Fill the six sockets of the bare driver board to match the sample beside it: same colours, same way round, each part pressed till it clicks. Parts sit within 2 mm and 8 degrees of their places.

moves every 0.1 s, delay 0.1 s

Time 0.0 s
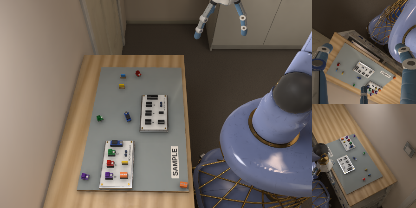C553 R552623415499600499509500400142t500418647i571541647m429541647e631579409

hold
R496502500t500506500i495497500m505497500
R491505499t500512500i490494500m510494500
R480510499500501500500t500511500i490494500m510494500
R468516499t500509499i491495499m509495499
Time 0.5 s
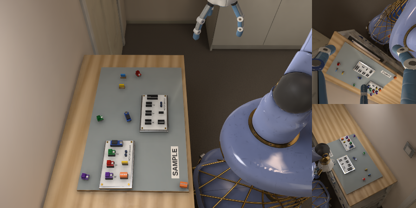C553 R549625415499600499509499400130t500427647i563536647m437536647e629579409

R456521498t500506500i491495500m509495500
R449524497501501501500t500505500i490495500m510495500e454495511
R445526497501502501500t500506500i490494500m510494500e449499512
R444527497501502501500t500507500i490494500m510494500e447503511
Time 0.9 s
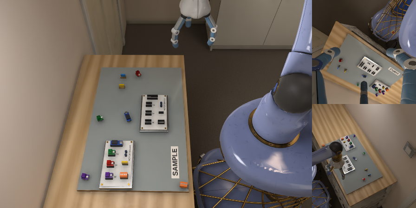C553 R529634414501600499507499400107t500435647i552530647m448530647e613576413

R444527497501502502500t500508500i490494500m510494500
R444527497501502502500t500508500i490494500m510494500
R444527497t500508500i490494500m510494500
R443527497501501502500t500508500i490494500m510494500
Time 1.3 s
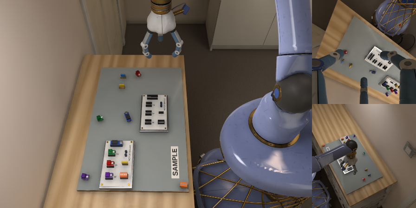C553 R502648412501600499504499400079t500446647i539522647m461522647e582581418

R443526497501502502500t500509500i489494500m511494500
R443527497501502502500t500510500i490495500m510495500
R447531497501502502500t500512500i495497500m505497500
R452536497t500512500i497498500m503498500
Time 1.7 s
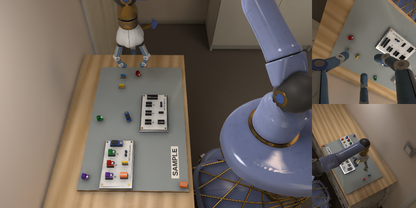C553 R478661411501600499501499400054t500458647i528516647m472516647e559593417

R466541498501501501500
R483545499501502501500t500506498i490494496m511494496
R495538500t500502500i499500500m501500500
R500525500t500504499i496498499m504498499
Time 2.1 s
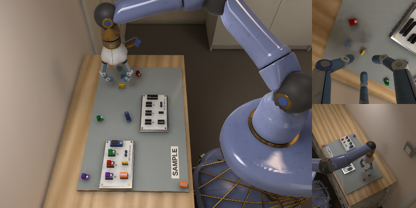C553 R469679410501600500499500400039t500468646i522513645m478513645e549604417

R501513500t500510498i492495497m508495497
R501505500500500501500t500500501i502501500m498501500
R500501500t500499501i505503501m495503501
hold
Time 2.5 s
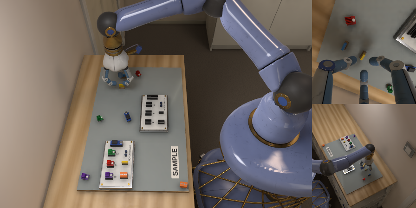C553 R469682410500600500499500400038t500471646i522513645m478513645e549605418

Ri502501501m498501501
R501502500t500506500i495497501m505497501
R502504500500501500500t500510500i491495501m508495501
R502508500t500503499i497498499m503498499
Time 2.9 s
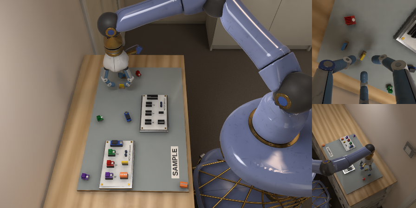C553 R469683410500600500499500400036t500473646i523513647m478513647e549605418

R502513500500501500500t500501500i499499500m501499500
R501514500t500501500i499500500m501500500
R501512500t500505499i494497498m506497498
R500507500t500501500i498499500m502499500
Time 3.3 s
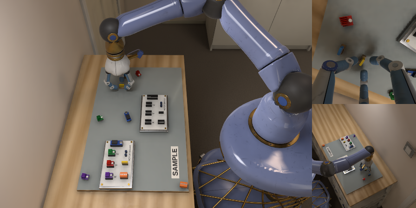C553 R470689410500600500497500400026t500478646i518511646m482511646e549607419

R500503501t500501500i499499500m501499500
Rt500503499i496497498m504497498
Rt500501501i499499501m501499501
Rt500503501i497499501m503499501
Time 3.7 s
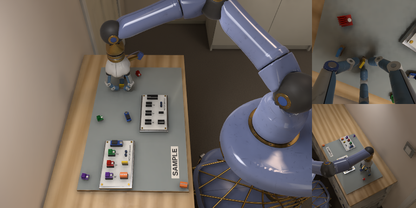C553 R470689410500600500497500400019t500481646i515508645m485508645e549608419

Rt500503501i498499501m502499501
Rt500505500i496498500m504498500
Rt500505500i496497500m504497500
Rt500505500i496498500m504498500
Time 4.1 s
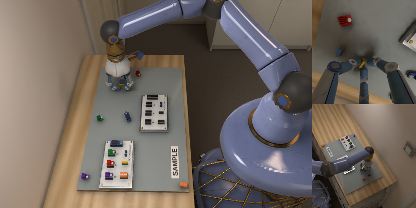C553 R470689410500600500497500400014t500485647i512507646m487507646e549608419

Rt500505500i496498500m504498500
Rt500500499i496497500m505497500
Rt500503498i497497498m504497498
Rt500507496i493495495m507495495
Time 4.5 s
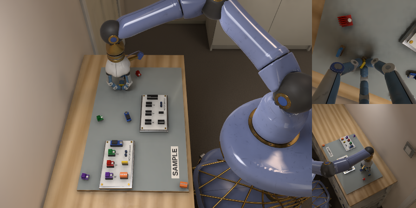C553 R470689410500600500497500400006t500486647i508505647m492505647e549608419

Rt500512495i490493493m509493493
Rt500511495m509494493
Ri491494494
hold
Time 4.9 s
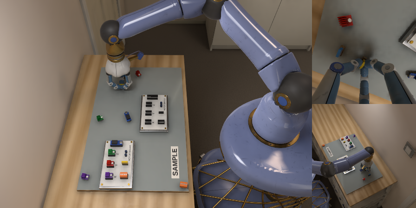C553 R470689411500600500497500400003t500488646i506505645m494505645e549608419

Rm508494495
hold
R500495499t500517491i483489488m516489488
R500488499t500524485i475484479m525484479
R506479494t500525484i475484478m525484478
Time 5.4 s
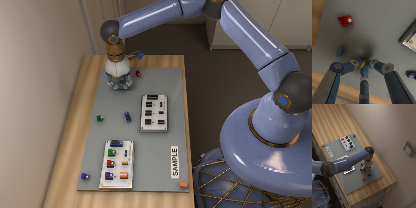C553 R470689411500600500497500400002t500488646i506505645m494505645e549607419

R516472486i475484478m525484478
R530476473501500500500
R543487462502500499500
R551496456
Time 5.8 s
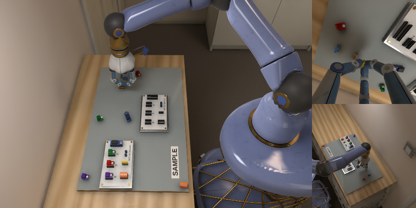C553 R476679404499600501497501400000t500489646i505504644m495504644e555598418

R553500454501500499500
R550502456501500499500
R544504461501500499500
R532508471
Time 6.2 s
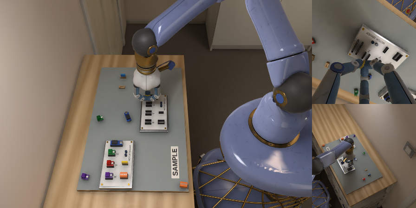C553 R498678385499600505497505400000t500489646i505504644m495504644e567585415

R518510484500500498500
R508508493
R503504497
R501501499
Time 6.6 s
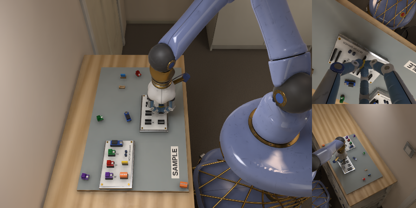C553 R507681377500600507498507400000t500489646i505504644m495504644e568581413

hold
hold
hold
R499502500500500501500
R499503500499500501500
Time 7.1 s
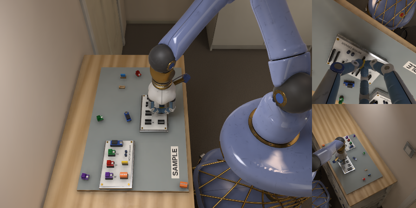C553 R507681377500600506498506400000t500489646i505504644m495504644e568582413

R499503500499500501500
R499503500
R500503500
R500503500
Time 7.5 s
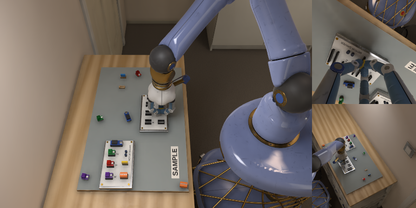C553 R507683377499600505497505400000t500489646i505504644m495504644e568582414

R500504500
R500505500
R500506499
R500507499
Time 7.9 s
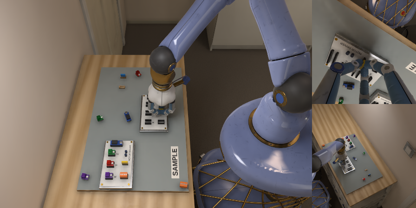C553 R507684377499600505497505400000t500489646i505504644m495504644e567583414

R500508500
R500508500
R500508500
R500510500
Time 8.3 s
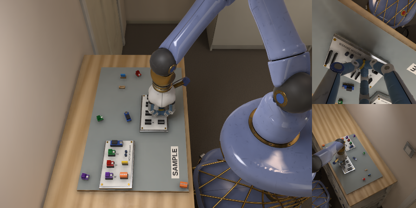C553 R507685377498600506498506400000t500489646i505504644m495504644e566583414

R500500500
hold
hold
hold
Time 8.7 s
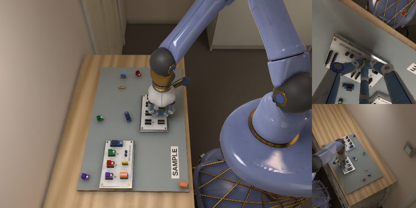C553 R507685377499600506498506400000t500489646i505504644m495504644e567583414

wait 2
Rt500514493i485491490m515491490
R500500499t500501499i498499499m502499499
Rt500499500i501500500m499500500
R500500500t500499500i501501500m499501500
Rt500499499i501501499m499501499
Rt500498499i502501499m498501499
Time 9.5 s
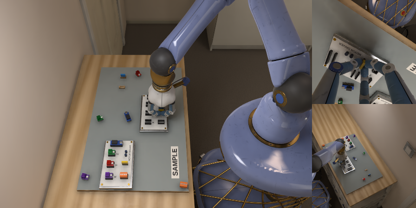C553 R507685377499600505498505400005t500486646i507506645m493506645e567583414

Rt500495499i506503500m494503500
Rt500494501i507503502m493503502
Rt500497501i507503502m493503502
R500494500
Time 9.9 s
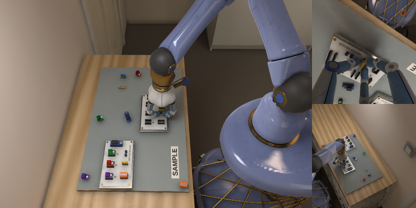C553 R507685377499600505497505400017t500481646i512509645m487509645e567583414

R498488500500498500500t500498500i505502501m496502501
R485483499500491500500t500493500i508504500m492504500
R469481498499482500500t500489500i510505500m490505500
R453487497498473499500
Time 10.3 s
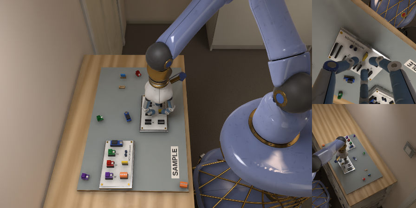C553 R502679376498600505507505400030t500476646i519512646m481512646e567583414

R444495497499466499500
R446506497499463499500
R455513497499463499500
R472516498499468500500
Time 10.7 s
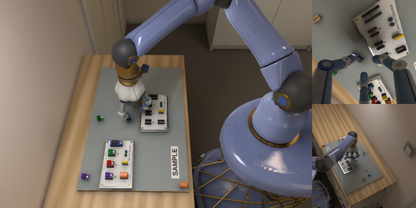C553 R479680375500600500560500420044t500470646i525515646m474515646e548599413

R488515499500475500500i501500500
R497509500500485501500
hold
hold
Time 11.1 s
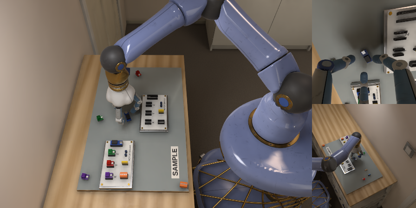C553 R475684375500600500578500437044t500470646i526515646m474515646e545604414

R500500500
Rt500502500i498499500m501499500
R501502500t500501500m502499500
R502504501t500506498i492496497m508496497
R501508501t500503500i498499500m502499500
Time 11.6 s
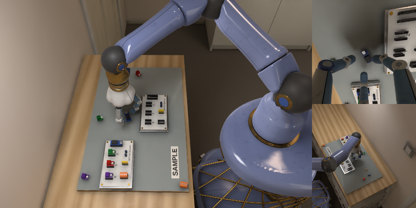C553 R475684375500600500578500437042t500471646i525514646m475514646e545604414

R501511500501501500500t500505499i494497498m505497498
R501511500t500499501i502501502m498501502
R500508500500500500500t500502500i497499500m502498500
R500504500t500498501i503502502m498501502
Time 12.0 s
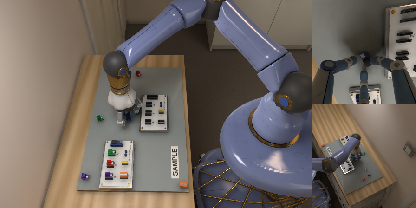C553 R476689375500600501577500436033t500475646i521512646m479512646e544606414

R500502500i502501501
hold
Rt500502500i498499500m502499500
Rt500505500i495497500m505497500
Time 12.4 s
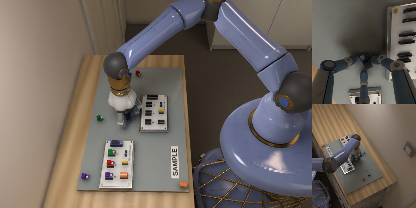C553 R476690375500600500577500437036t500473647i523513647m478513647e544606414

hold
Rt500505500i495497500m505497500
Rt500505500i495497500m505497500
Rt500505500i495497500m505497500
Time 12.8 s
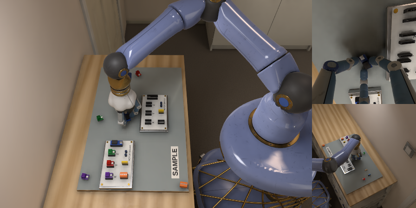C553 R476690375500600500577500437024t500479647i517510647m483509647e544606414

Rt500505500i499500499m506497499
Rt500505500m506497499
Rt500506500m506497499
Rt500506499
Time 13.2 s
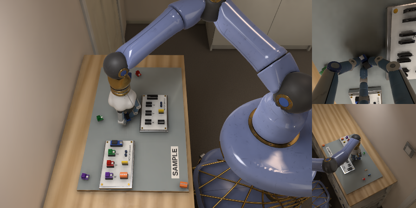C553 R476690375500600500577500437019t500483647i517510647m486507647e544606414

Rt500503498i495497498m505498497
Rt500505496i491494496m508497495
Rt500504497
Rt500505498i491495496m507498497
hold
R500500500t500503499
R500497500t500504499i490494496
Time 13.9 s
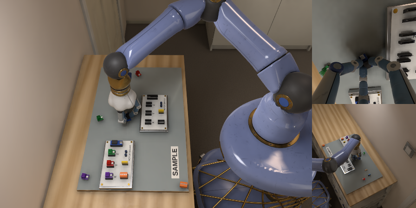C553 R476690375500600500577500437011t500489645i517510646m491503645e544606414

R500493500t500505498i489493495m508498497
R500486500500504500500t500506497i488493494m508498496
R501479501500510500500t500506497i487492494m509497496
R506477507500522500500t500507497i486492493m510497495
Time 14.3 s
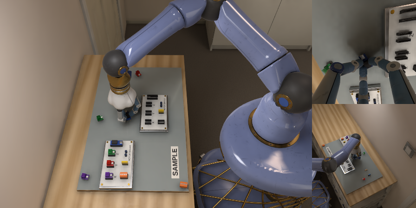C553 R476685375500600500574500433009t500490645i517510647m492503645e546603414

R513479513500535500500t500507496i485491492m511497494
R519485518500543500500t500508495i484490491m512497493
R522492521500546500500t500509495i483489490m513497493
R523497522499547500500t500509495i482488489m514496492
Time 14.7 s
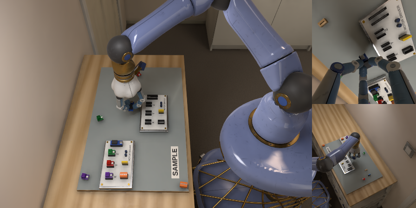C553 R482677381499600501529501404008t500490645i516510647m493502644e555593415

R524500523499547499500t500510495i481488489
R524501523500547499500i480487488m515496491
R524502522500547500500t500511494
R521504520499546500500
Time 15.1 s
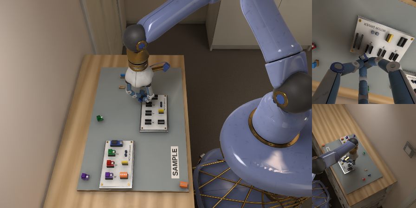C553 R491677390500600501468501405008t500491645i516510647m493501644e563587415

R517507517499544499500
R510508511500535499500
R505507504500523500500
R501505501500512500500m516497491
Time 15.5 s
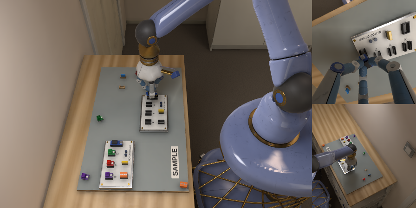C553 R498680397501600500418500443008t500491645i516510647m493501644e569581414

Rt500508496i482488490m514499493
Rt500506497i485490492m511501495
hold
Ri484489491
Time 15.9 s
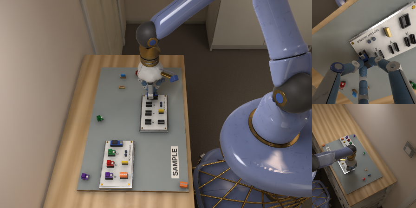C553 R499681397501600500412501452008t500491645i517510647m493502644e569581413

R500501500500500501500
R501502500499500502500
R501502500499500502500
R500502500500501502500
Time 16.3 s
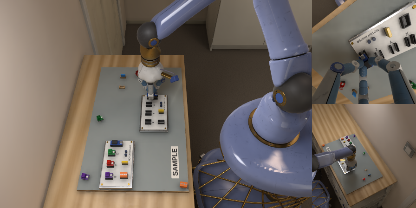C553 R499682397499600499412499452008t500491645i517509647m493502644e570581414

R500503500
R500503500i483489490
R500504500m511502496
R500505500t501507496i482488489m512501494
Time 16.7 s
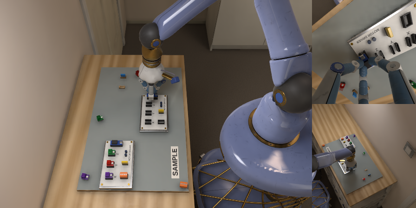C553 R499683397497600499412497453008t500491645i517509647m493502644e570581414

R500507500t501509495i481488489m514500493
R500508500t501510495i479487488m516499492
R499509500m516500493
R499509500t501510495m516500492
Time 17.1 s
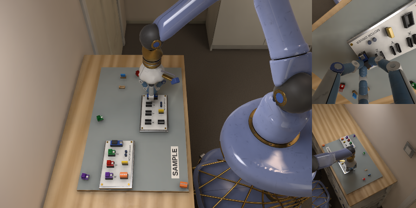C553 R499684397497600499412497453007t500491644i516509646m493501644e570582414

R500500500t500511494i480489489m515494490
hold
hold
hold
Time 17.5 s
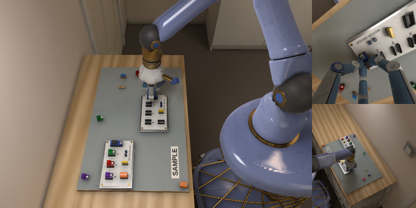C553 R499684397497600499412497453007t500491645i516509646m493501644e570582414

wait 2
Rt500509495i483490491m513495492
R499500500t500504498i493496497m506498497
Rt500499500i501500500m499500500
Rt500499500i501501500m499501500
R500500500t500499500i501501500m498501500
Rt500498500i501501500m498502500
Rt500495500i503502500m496503500
Rt500488501i507504500m490507502
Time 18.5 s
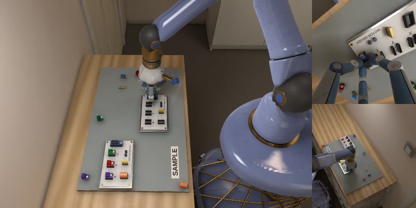C553 R499684397497600499412497453012t500488645i519510647m491502644e570582414

R500499500t500489501i506504500m490508502
R500494500t500493501i502502500
R499487502t500497501m495505501
R493484515500503500500t500493501i504502500m492505501
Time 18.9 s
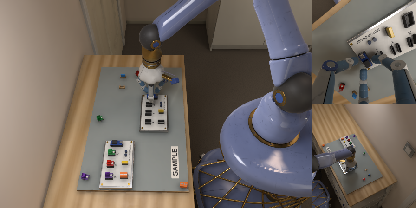C553 R498683397497600499412497453032t500477646i524514647m481510646e571581414

R486484531500507499500i503502500
R479490545500511499500t500495500i502501500m495503500
R475497552500513499500
R476504551501514499500
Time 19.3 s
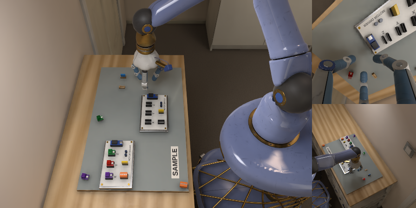C553 R493677409498600499408498461044t500470647i527516647m475514647e570584416

R480509543501514500500
R487512527501513500500
R494514513501510500500
R498509504501506500500
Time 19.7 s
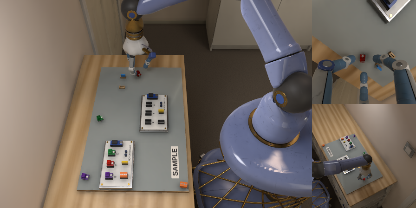C553 R485681427500600499402500481045t500470647i527515647m474515647e563593420

R500503501
hold
hold
R501502500t500503500i498499500m502499500
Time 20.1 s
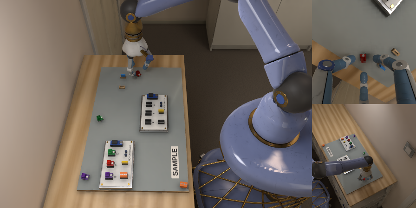C553 R484683428500600499401500486045t500470647i527515647m474515647e562595420

R501505500501500500500t500505500i495497500m505498500
R501508500t500505500
R501511499t500505500i495497500m505498500
R500510500t500505500i495497500m505497500
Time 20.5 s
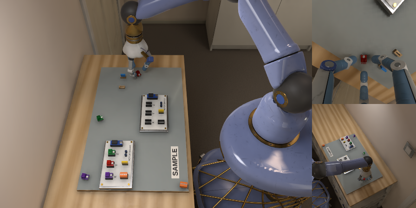C553 R485685428500600500401500486036t500474647i523513647m477513647e561595420

R500508500t500503499i496498499m503498499
R500505500t500506498i492495497m508495497
Rt500501499i498499499m502499499
Rt500504499i495497498m505497498
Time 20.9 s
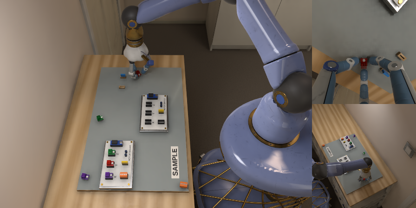C553 R485689428500600500401500486022t500481645i516509645m484509645e561597421

Rt500499501i501501501m499501501
Rt500502501i499499501m501499501
Rt500502501i499499502m501499502
Rt500504501i498499501
Rt500504500i496498500m503498500
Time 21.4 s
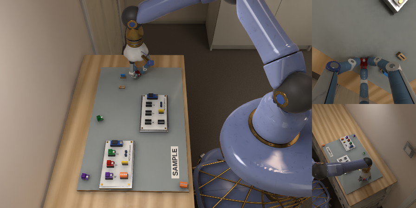C553 R485689428500600500401500486018t500483646i515508647m485508646e561597421

Rt500505500i495497500m504497500
Rt500505500m504498500
Rt500501499i499499499m501499499
Rt500504497i494497496m506497496
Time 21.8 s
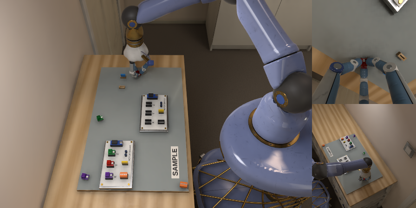C553 R485689428500600500401500486012t500486647i512507648m487507647e561597421

Rt500508495i489494493m510494493
Rt500510495i488493492m512493493
Rt500509496i488493493m511494494
hold
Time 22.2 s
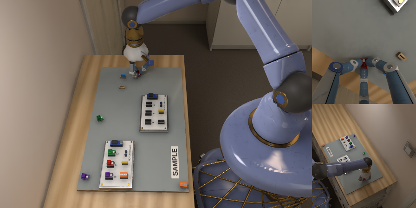C553 R485689428500600500401500486010t500487646i511507646m489506646e561597421

hold
R500494500
R500486498500499501500
R502476492500495501500
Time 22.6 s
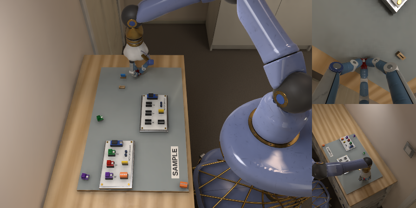C553 R485687428500600500401500486010t500487646i511507646m489507646e561596421

R504471484500490500500
R507478467499484499500e508480489
R510489452499479499500
R512495445499477500500
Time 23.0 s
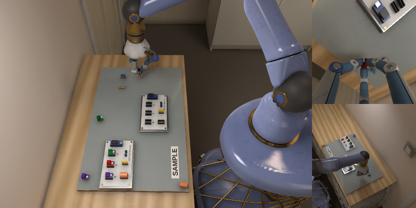C553 R488677414499600500407499464010t500487646i511507646m489507646e565587416

R512499444498477500500
R512501444498477499500
R512502444498476499500
R511504450498476499500
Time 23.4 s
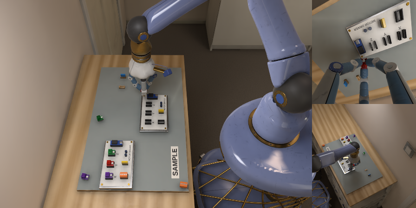C553 R493677390500600498425499434010t500487646i511507646m489507646e566583413

R509507458498477498500
R505510473498482499500
R502510487499488499500
R501506496
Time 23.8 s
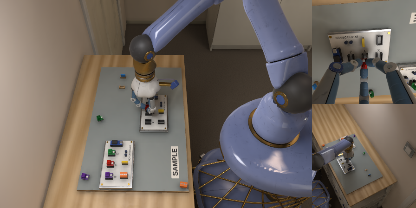C553 R496680378501600497444498417010t500487646i511507646m489507646e563584412

R500502499499499500500
hold
hold
hold
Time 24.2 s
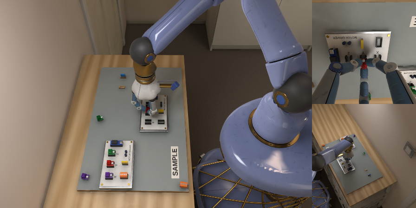C553 R496681377502600496447498415010t500487646i511507646m489507646e562585413

R500501501499501499500i488492493m509493495
R500503501498503498500
R500504500
R500503500
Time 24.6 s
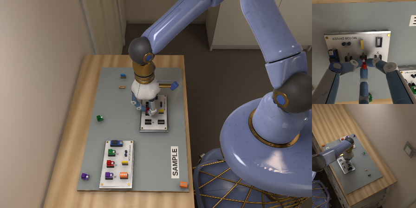C553 R496682377503600495445497417010t500487646i511507646m489506646e561586413

R500503500
R500505500
R500506500
R500507500
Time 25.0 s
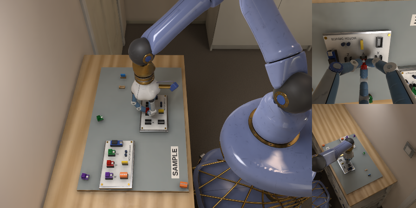C553 R496683377503600495445497417010t500488646i511507646m488507646e560587414

R500508500
R500509500
R500508500
R500509500
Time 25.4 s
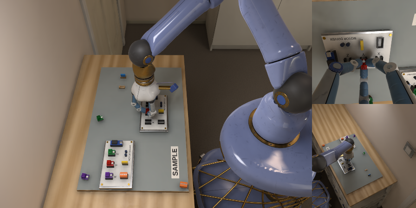C553 R496684377503600495445497417009t500487646i511507646m489506645e560588414

R500500500i489493494m511494494
hold
hold
hold
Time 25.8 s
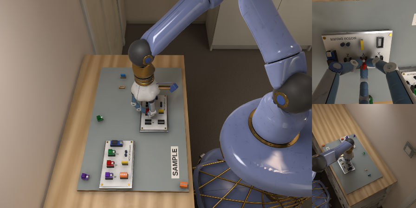C553 R496684377503600495445497417010t500487646i511507646m489507645e560587414

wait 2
Rt500506498i492495496m507496497
R500500500t500501499i498499499m502499499
Rt500499500i501500500m499500500
Rt500499500i501501500m499501500
Rt500498500i502501500m498501500
Rt500498500
R500499499t500498500
R500494499
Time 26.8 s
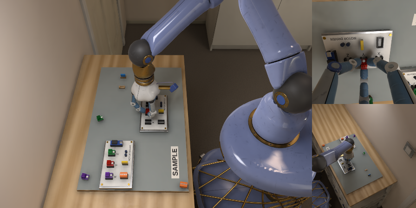C553 R496684377503600494445497417016t500484646i514508646m486508646e560587414

R501488497t500498500i503501500m498501500
R507485485t500492500i508504500m493504500
R513485470500501500500t500487500i512507500m488507500
R518490457501501500500m490506501
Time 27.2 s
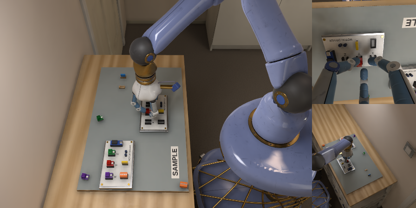C553 R498679373503600495444497417025t500479646i518510646m483510646e562585412

R521496449501502500500m493504501
R522499446501502500500
R522500446500502500500
R522500446500502501500
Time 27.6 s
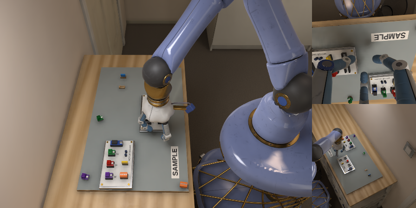C553 R508677348502600497442499419044t500470646i526515647m474515647e558576399

R522500446500502501500
R522500446501502500500
R521502447501502500500
R519507453500502500500
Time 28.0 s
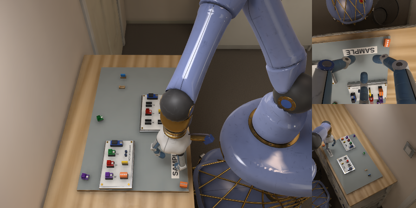C553 R517677324501600500439500421044t500470646i526515647m474515647e552571384

R516512462500502501500
R509514477
R504512490499501500500
R501507498
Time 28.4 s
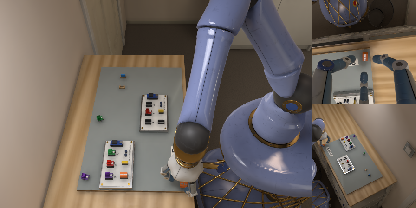C553 R522683313500600500437500422044t500470646i526515647m474515647e547572375

hold
hold
hold
R500502500t500504500i496498500m504497500
R500505499
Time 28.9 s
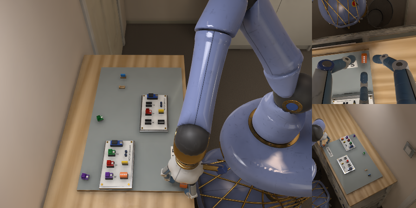C553 R522684313500600499437500422044t500470646i526515647m474515647e546573375

R500508499501500501500t500504500i496498500m504497500
R501510499t500504500i496497500m504498500
R500510500t500504500i496498500
R500508500t500502499i496497498m505498498
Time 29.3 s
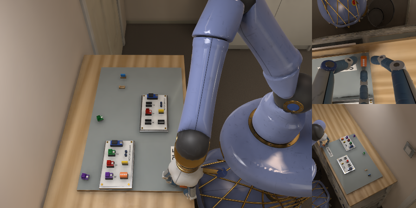C553 R522688313500600500437500422031t500477646i521512647m480512647e544574373

R500504500t500501501i499499500m501499500
R500501500t500502500i497498499m503498499
Rt500505498i493496497m507496497
Rt500503500i498499500m503498500
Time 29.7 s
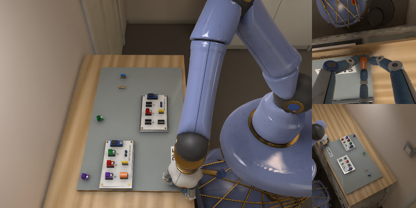C553 R522689313500600500437500422023t500479646i517509645m484509645e543575372

Rt500503501i498499502m502499502
Ri500500502m500500502
Rt500504501i497499501m503498501
Rt500505500i496498500m505497500
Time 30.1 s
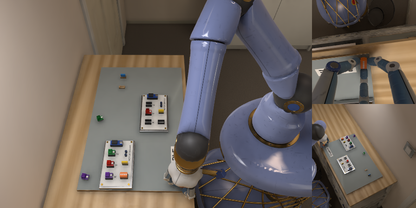C553 R522689313499600500437500422018t500483647i515508647m486508647e543575372

Rt500505500i496498500
Rt500501500i500499500
Rt500504498i495497497m505497497
Rt500508495i490494494m510495494
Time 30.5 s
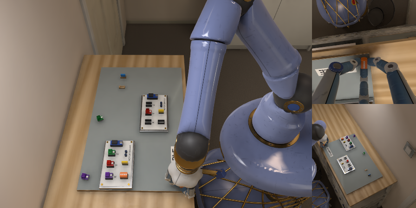C553 R522689313499600500437500422014t500484648i514508647m488507648e543575372

Rt500511494i487492492m513493492
Rm512493493
hold
Rm511494494
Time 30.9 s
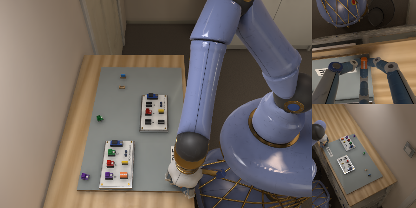C553 R522689313499600500437500422011t500486646i512508646m489506646e543575372

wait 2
R500493500
R500486501
R498477509500499500500
R494471520500498499500
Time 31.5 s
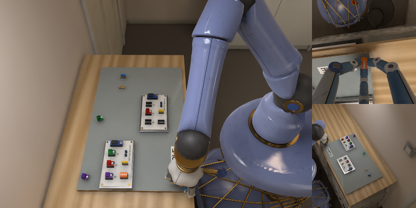C553 R522685313499600500437500422011t500486646i512508646m489506646e547572375

R489478538500497499500
R485490552500496499500
R484497558500496499500
R483499559500497500500
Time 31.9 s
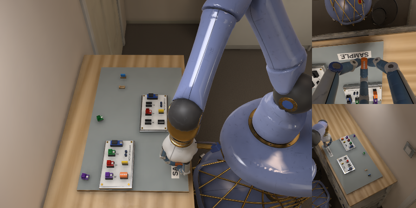C553 R517677328500600500441500419011t500486646i512508646m490506646e555571386

R483500560501497500500
R484501559501496500500
R485504553501496500500
R487507544501496500500
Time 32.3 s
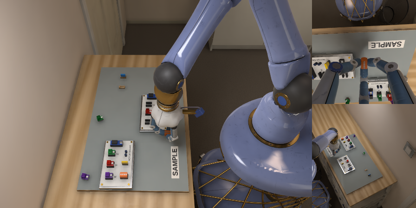C553 R510677354500600499445499416011t500486646i512508646m490506646e563574401

R491509528
R496510515501499500500
R498507505501499500500
hold
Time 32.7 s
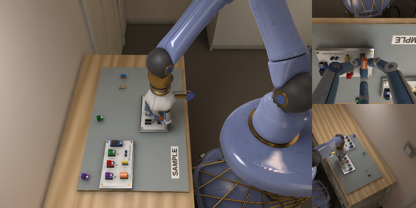C553 R506681367501600499448500414011t500486646i512508646m490506646e565579408

R500500500
hold
Rt500511495i486490492m513492492
R500501500500500501500t500517491i479486486m520488486
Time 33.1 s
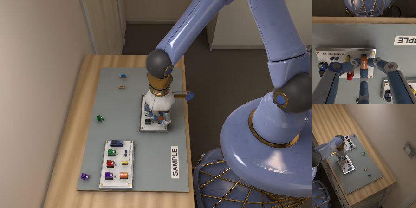C553 R506682368501600500449500414011t500486646i512508646m490506646e564579408

R500503500499501502500t500518490i478485485m522487485
R500503500t500519490m521488485
R500503500500500501500
R500504500
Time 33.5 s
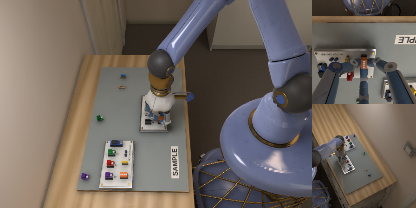C553 R506683368499600499448498415010t500486646i512507646m490505646e565579409

R500504500
R500505500
R501506500
R501505500
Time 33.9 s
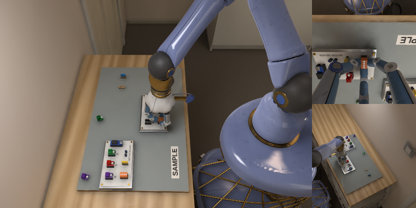C553 R506685368498600499448498414010t500486646i512507646m490505645e564580409

R501506500
R501507500
R501509500
R500500500i478487485m521488485
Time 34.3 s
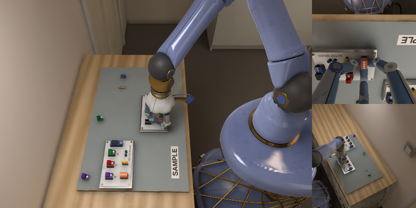C553 R506685368498600499448498414009t500487646i512507645m491505645e564580409

hold
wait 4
R501500500t500515492i482489488m517490488
Rt500506497i493495496m507496496
Rt500499500i501500500m499500500
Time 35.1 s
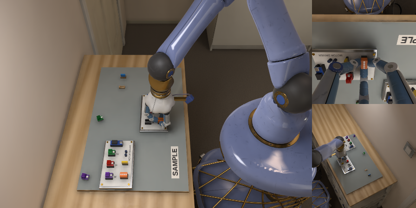C553 R506685368498600499448498414012t500486646i513508646m489506646e564580409

Rt500499500i501500500m499500500
Rt500498500i501501500m499501500
R501500500t500498500i501501500m499501500
Rt500495500i504502500m495503500
Rt500495500i506502500m494504500
R500499500i504501500m494503500
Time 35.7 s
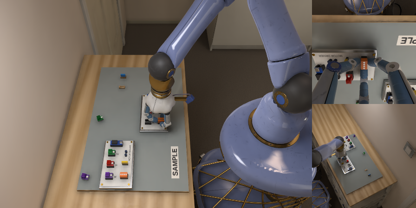C553 R506685368498600499448498414020t500481646i515510646m486508646e564580409

R500494500
R498488499t500497500i502501500m497502500
R487484490t500492500i507504500m493504500
R474483479500501500500t500492500i508504500m493504500
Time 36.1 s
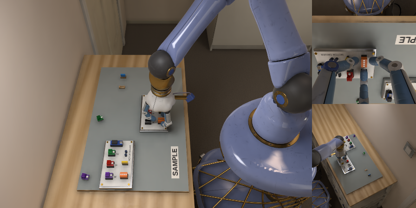C553 R505681367498600499448498415029t500477646i519511646m481511646e564579407

R462488469500502500500t500494500
R454494464500503500500
R450499461500504500500
R450500460500504500500
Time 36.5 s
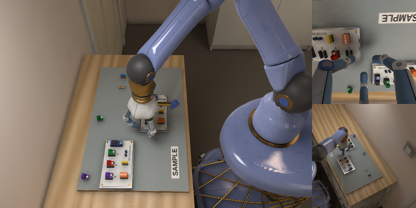C553 R491677355499600499446499416043t500470646i526515646m475515646e551582401

R451499460500504501500
R450499460500504502500
R450500459500504502500
R450501460500504501500
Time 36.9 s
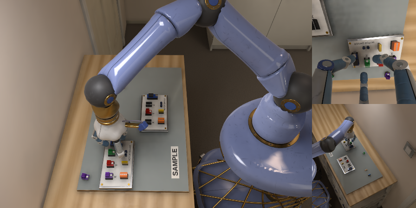C553 R469677338501600499441500419044t500470646i526515646m474515646e532593386

R455505464501504501500
R462509468501504502500e477538458
R476512480500503502500e484537478
R488514492500502502500e491528495
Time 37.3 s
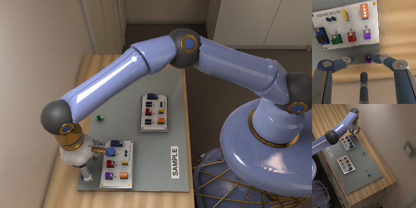C553 R451679322502600500436501423044t500470646i526515646m474515646e519609366

R495509499e496515502
hold
hold
R500500500
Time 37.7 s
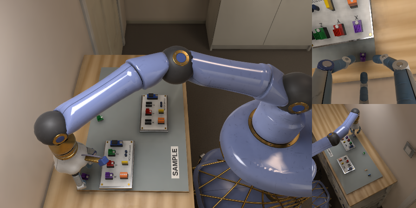C553 R448683320501600500435500424044t500470646i526515646m474515646e516617364

Rt500502500i499500500m501500500
R502502501500501500500t500507500i494497500m506497500
R503505502t500505500i492495500m508496500
R503508501500501500500t500505500i497498500m503498500
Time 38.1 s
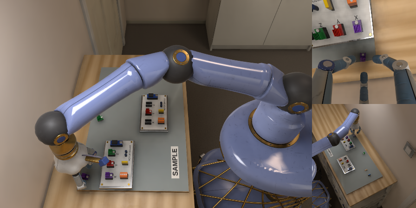C553 R448684321500600500434500425037t500474646i524514646m477513646e517616365

R502511501t500504500i496498500m503498500
R501511501t500502499i498499499m502499499
R500509500t500505498i493496497m507496497
R500505500t500501501i498499501m502499501
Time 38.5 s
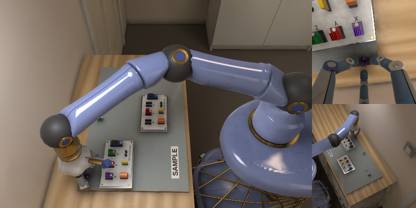C553 R449688321500600500434500425028t500478646i519511646m481511646e516618366

Rt500502500i498499500m502499500
Rt500499501i502501502m498501502
Rt500502499i498499499m502499499
Rt500505499i494497498m506497498
Rt500503501i497498501m503498501
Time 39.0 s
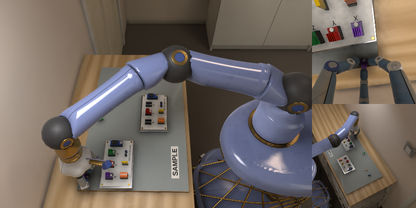C553 R449689321500600500434500425023t500480646i517510646m483510646e516618366

Rt500503501i498499501
Rt500503501i498499502m501499502
Rt500505500i496498500m504498500
Rt500505500i496497500m505497500
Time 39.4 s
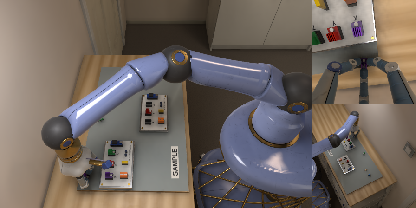C553 R449689321500600500434500425014t500485647i513508647m487508647e516618366

Rt500501499i498499499m502499499
Rt500504497i494496496m507496496
Rt500508496i489494494m511493493
Rt500510495i487493492m513492492
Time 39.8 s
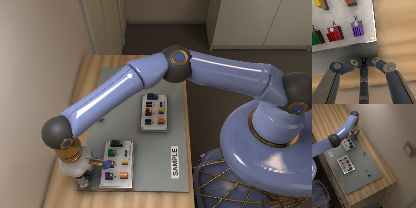C553 R449689321500600500434500425012t500486647i512507647m488507647e516618366

Rm512493493
hold
Ri488493493
hold
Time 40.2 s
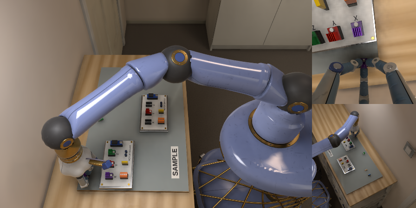C553 R449689321500600500434500425010t500487646i511507646m489507646e516618366

R500499500
R500494500
R500487501
R505477505
R511469510500499500500
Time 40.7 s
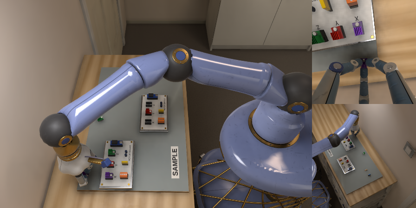C553 R449685321500600500434500425010t500487646i511507646m489507646e516617366

R524475523500497499500
R536487535500496499500
R542496542499496499500
R544500543499496498500
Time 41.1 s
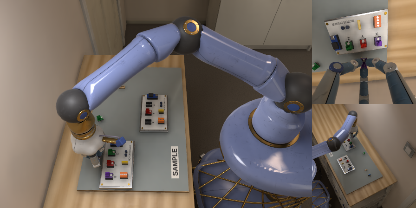C553 R463676335499600499438499422010t500487646i511507646m489507646e526605387

R543501542499496497500
R543501542500496497500
R543501542500496498500
R543502542499496498500
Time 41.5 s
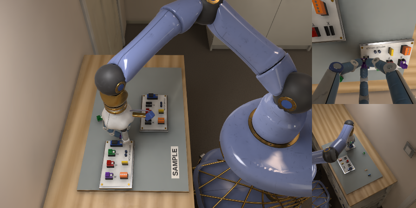C553 R479676351500600499442499419010t500487646i511507646m489507646e537600402

R539504538499496497500e537498534
R533507532500496497500e531502528
R522510521500497498500
R511510510500498499500
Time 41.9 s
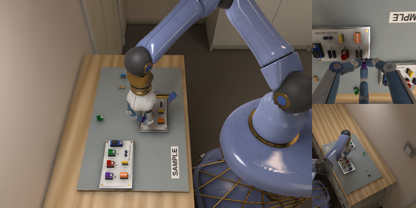C553 R495679367501600498447499415010t500487646i511506646m489507646e555598418

R504507504
Ri489492493
R500500500500500499500
hold
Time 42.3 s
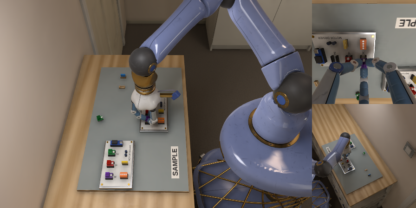C553 R496680368502600498448499415010t500487646i511506646m489507646e556598419

R500500500
hold
R500501500499501500500
R499503500
R499504501500501500500
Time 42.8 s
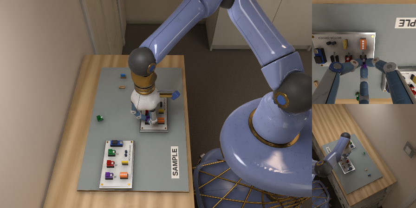C553 R496681368503600497447499415010t500487646i511506646m489507646e556599419

R499503500
R500503500
R500505500
R500506500
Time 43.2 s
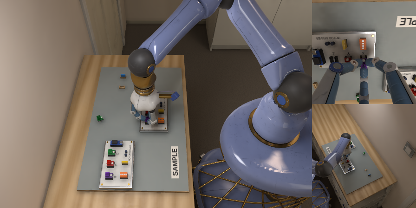C553 R495682368502600498446499416010t500487646i511506646m489507646e555599419

R500507500
R500508499
R500508499
R500508500i489494495m511493494
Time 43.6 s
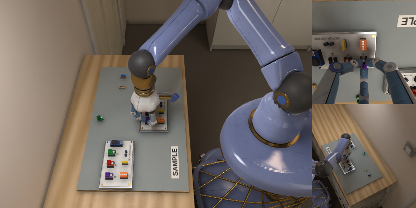C553 R495683368502600498446499416010t500487646i511506645m489506646e555600419

R500510500
R500500500i488494494m512493493
hold
hold
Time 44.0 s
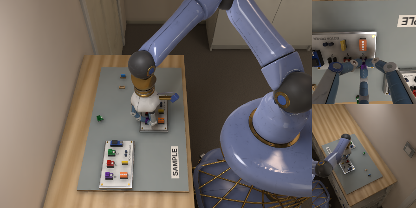C553 R495683368503600498446499416010t500487646i511506646m489506646e555600419

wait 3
Rt500507497i491495495m509495495
R500500499t500502499i497499499m503499499
Rt500499500i501500500m499500500
Rt500499500i501501500m499501500
R501500500t500498500i502501500m499501500
Rt500498500i502501500m498501500
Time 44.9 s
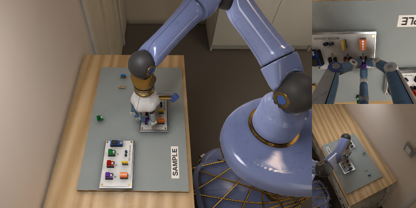C553 R495683368503600498446499416013t500485646i512507646m487507646e555600419

R500499500i502501500
R499494500
R497488500t500499500i502501500m498501500
R483485502500497500500t500493500i507504500m493504500
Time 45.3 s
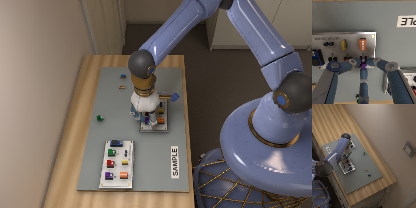C553 R495682368502600498447499415017t500483646i514508646m485508646e555598419

R467486505500493500500t500487500i512507500m489507500
R453492506500489501500
R446496507501486502500
R442499508502485502500
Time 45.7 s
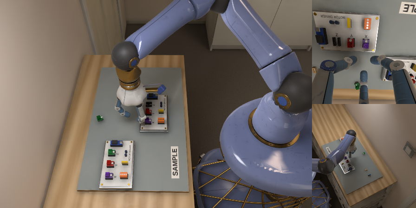C553 R480677370503600497458499409041t500471646i524514646m476514646e545603413

R442501508502484502500
R448505506501484503500
R458510505501485503500
R475513504501488503500
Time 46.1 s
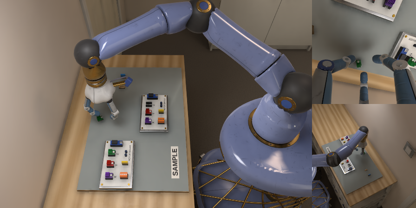C553 R457679373502600498480499402044t500470646i526515646m474515647e531613402

R489513502502491502500
R497508501501495502500
hold
hold
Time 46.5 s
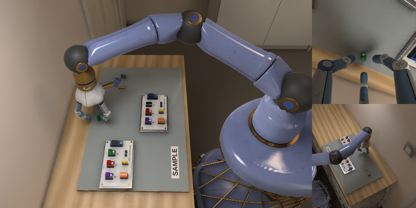C553 R452683374500600499491499400044t500470646i526515646m474515647e529615401

hold
R501502500t500505500i496498500m504498500
R502505501501500500500i492496500
R502508501t500505500i495497500m504498500
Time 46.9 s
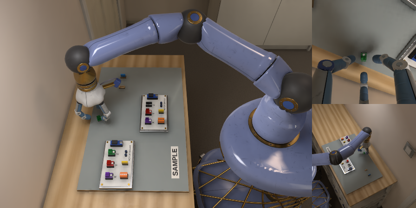C553 R452684374500600500491500400040t500472646i525514646m476514647e529615401

R501511501500501500500t500505500i496498500m504498500
R501511501t500505500i497498500m504498500e500500500
R501509500t500501500i499500500m501499500e499497498
R500505499t500504499i494497498m506497498
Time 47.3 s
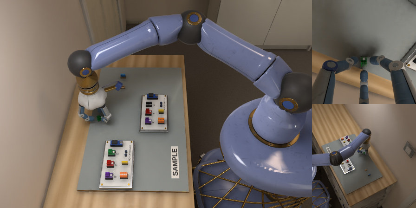C553 R453688374500600500490500400028t500479646i519511646m480512647e529616401

Rt500501500i499499500m502499500
Rt500503499i497498499m504498499
R500499500t500501501i501500501m500500501
Rt500504501i498499501m503498501
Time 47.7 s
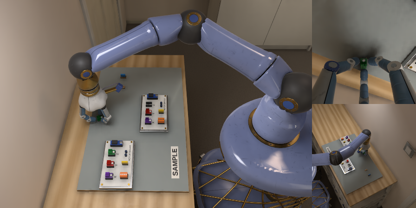C553 R453689374500600500490500400022t500481646i516509646m483510646e529616401

Ri498499501
Rt500505500i496498500m504497500
Rt500506500i496498500m505497500
Rt500506500i496498500m505497500
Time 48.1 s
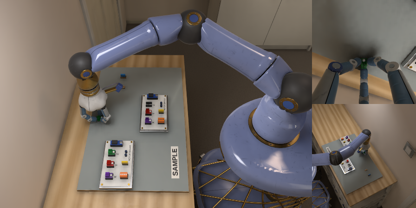C553 R453689374500600500490500400014t500486647i514508646m487508647e529616401

Rt500504500i496498500m503499500
Rt500503498i497498498m504498497
Rt500507496i492495495m509495494
Rt500510494i488493492m513492492
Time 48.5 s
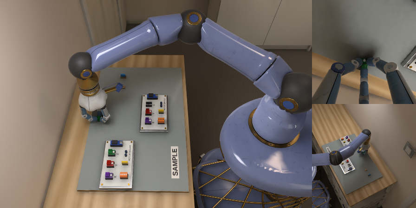C553 R453689374500600500490500400011t500488647i513508647m488507647e529616401

hold
Ri487492493
hold
hold
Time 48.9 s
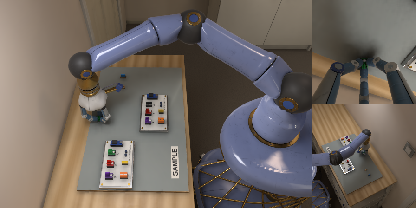C553 R453689374500600500490500400010t500489646i513508647m489507646e529616401

R500493500
R502485501
R510475503500504499500
R520469506499508499500
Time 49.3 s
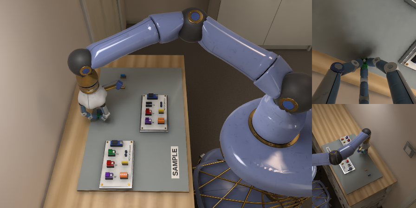C553 R455683375500600500488500401010t500489646i512507647m489507646e531612402

R538477512498511499500
R554490517498513498500
R562497519497514497500
R562500519497514497500
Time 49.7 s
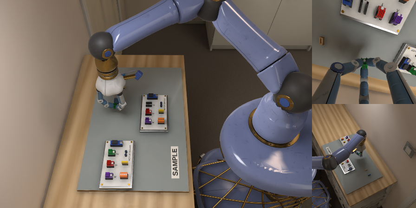C553 R475676381501600498470498405010t500489646i512507647m489507646e548601415

R556504517497514497500
R547507514497514497500
R531510509497511497500
R516511505498508498500
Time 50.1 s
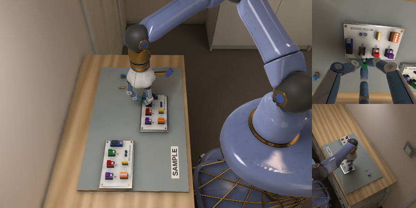C553 R493678386502600494453496412010t500489646i512507647m489507646e563596422

R506508502498504498500
R501502501499501499500
Ri487492492m511493494
hold
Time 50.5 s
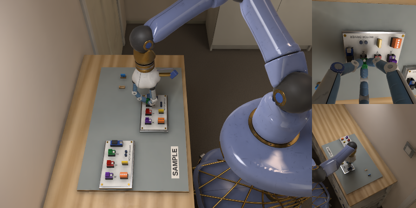C553 R496680387503600492449495414010t500489646i512507647m489507646e566597424

hold
R500502501499500499500
R500503501498500499500
R500503501
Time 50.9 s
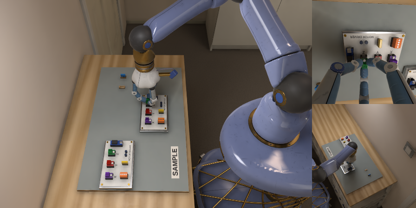C553 R496681388504600491449495414010t500489646i512507647m489507646e566597424

R500503500
R500504500
R500505500
R500506500
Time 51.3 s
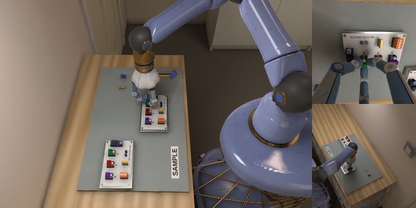C553 R496682388504599491449494414010t500489646i512508646m489507646e566599425

R500507500
R500507500
R500508500
R500507500
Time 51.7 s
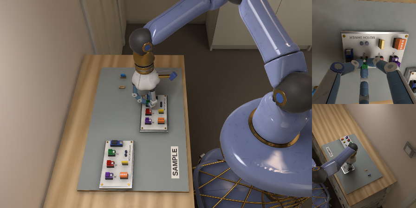C553 R496684388504599491449494414009t500489646i512508646m490507646e565599425

R500509500
R500510500
R500500500i488493494m511493494
hold
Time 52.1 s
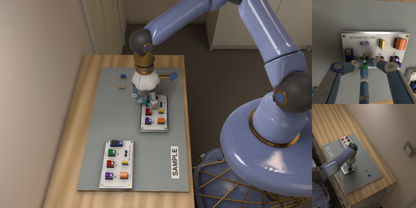C553 R496684388504599491449494414009t500489646i513508646m490507646e565599425

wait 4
R500500500t500506497i491494495m508495496
Rt500502499i497498499m502498499
Rt500499500i501500500m499500500
Rt500499500i501501500m499501500
Rt500498500i502501500m499501500
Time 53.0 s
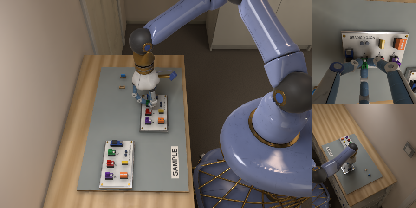C553 R496684388504599491449494414014t500487646i515509647m488508646e565599425

Rt500498500i502501500m498501500
R500499499t500498500
R500493499t500492500i506503500m493503500
R500486500t500486500i511506500m488506500
R502473500t500482501i514508500m484508501
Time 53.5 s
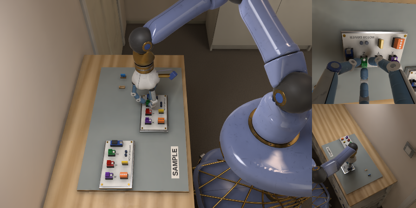C553 R496682387504600491449494414022t500482646i518511647m484510646e565598425

R505462499t500481501i516509500m483510501
R516455496t500482500i516509500m484509500
R527455493i510506500
R532460492
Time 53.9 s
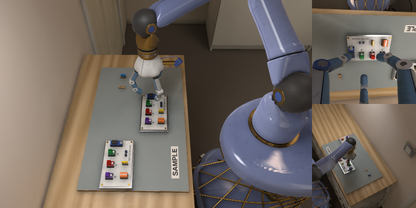C553 R502663386503600491449494414070t500457647i537522647m464521647e575588422

R530467492499501498500e527485496
R522478494e519492498
R513487497e511495499
R506494498500499499500e504498500
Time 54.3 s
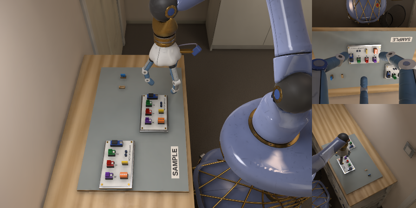C553 R512652384504599490448494415074t500455647i539523647m461522646e584583420

R502498499
hold
hold
hold
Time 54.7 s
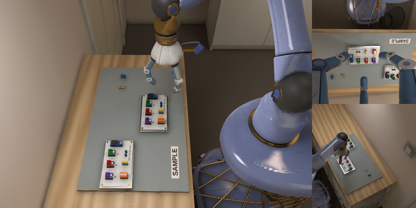C553 R513651383504599491449494414074t500455647i539523647m461522646e585583420

hold
hold
hold
hold
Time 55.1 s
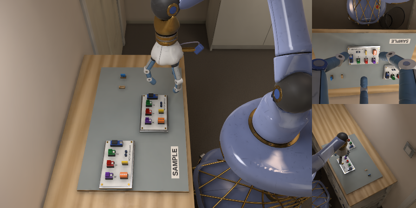C553 R513651383504599491449494414074t500455647i539523647m461522646e585583420

hold
hold
hold
hold
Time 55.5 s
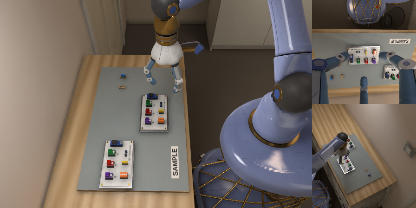C553 R513651383504599490449494414074t500455647i539523647m461522646e585583420

done
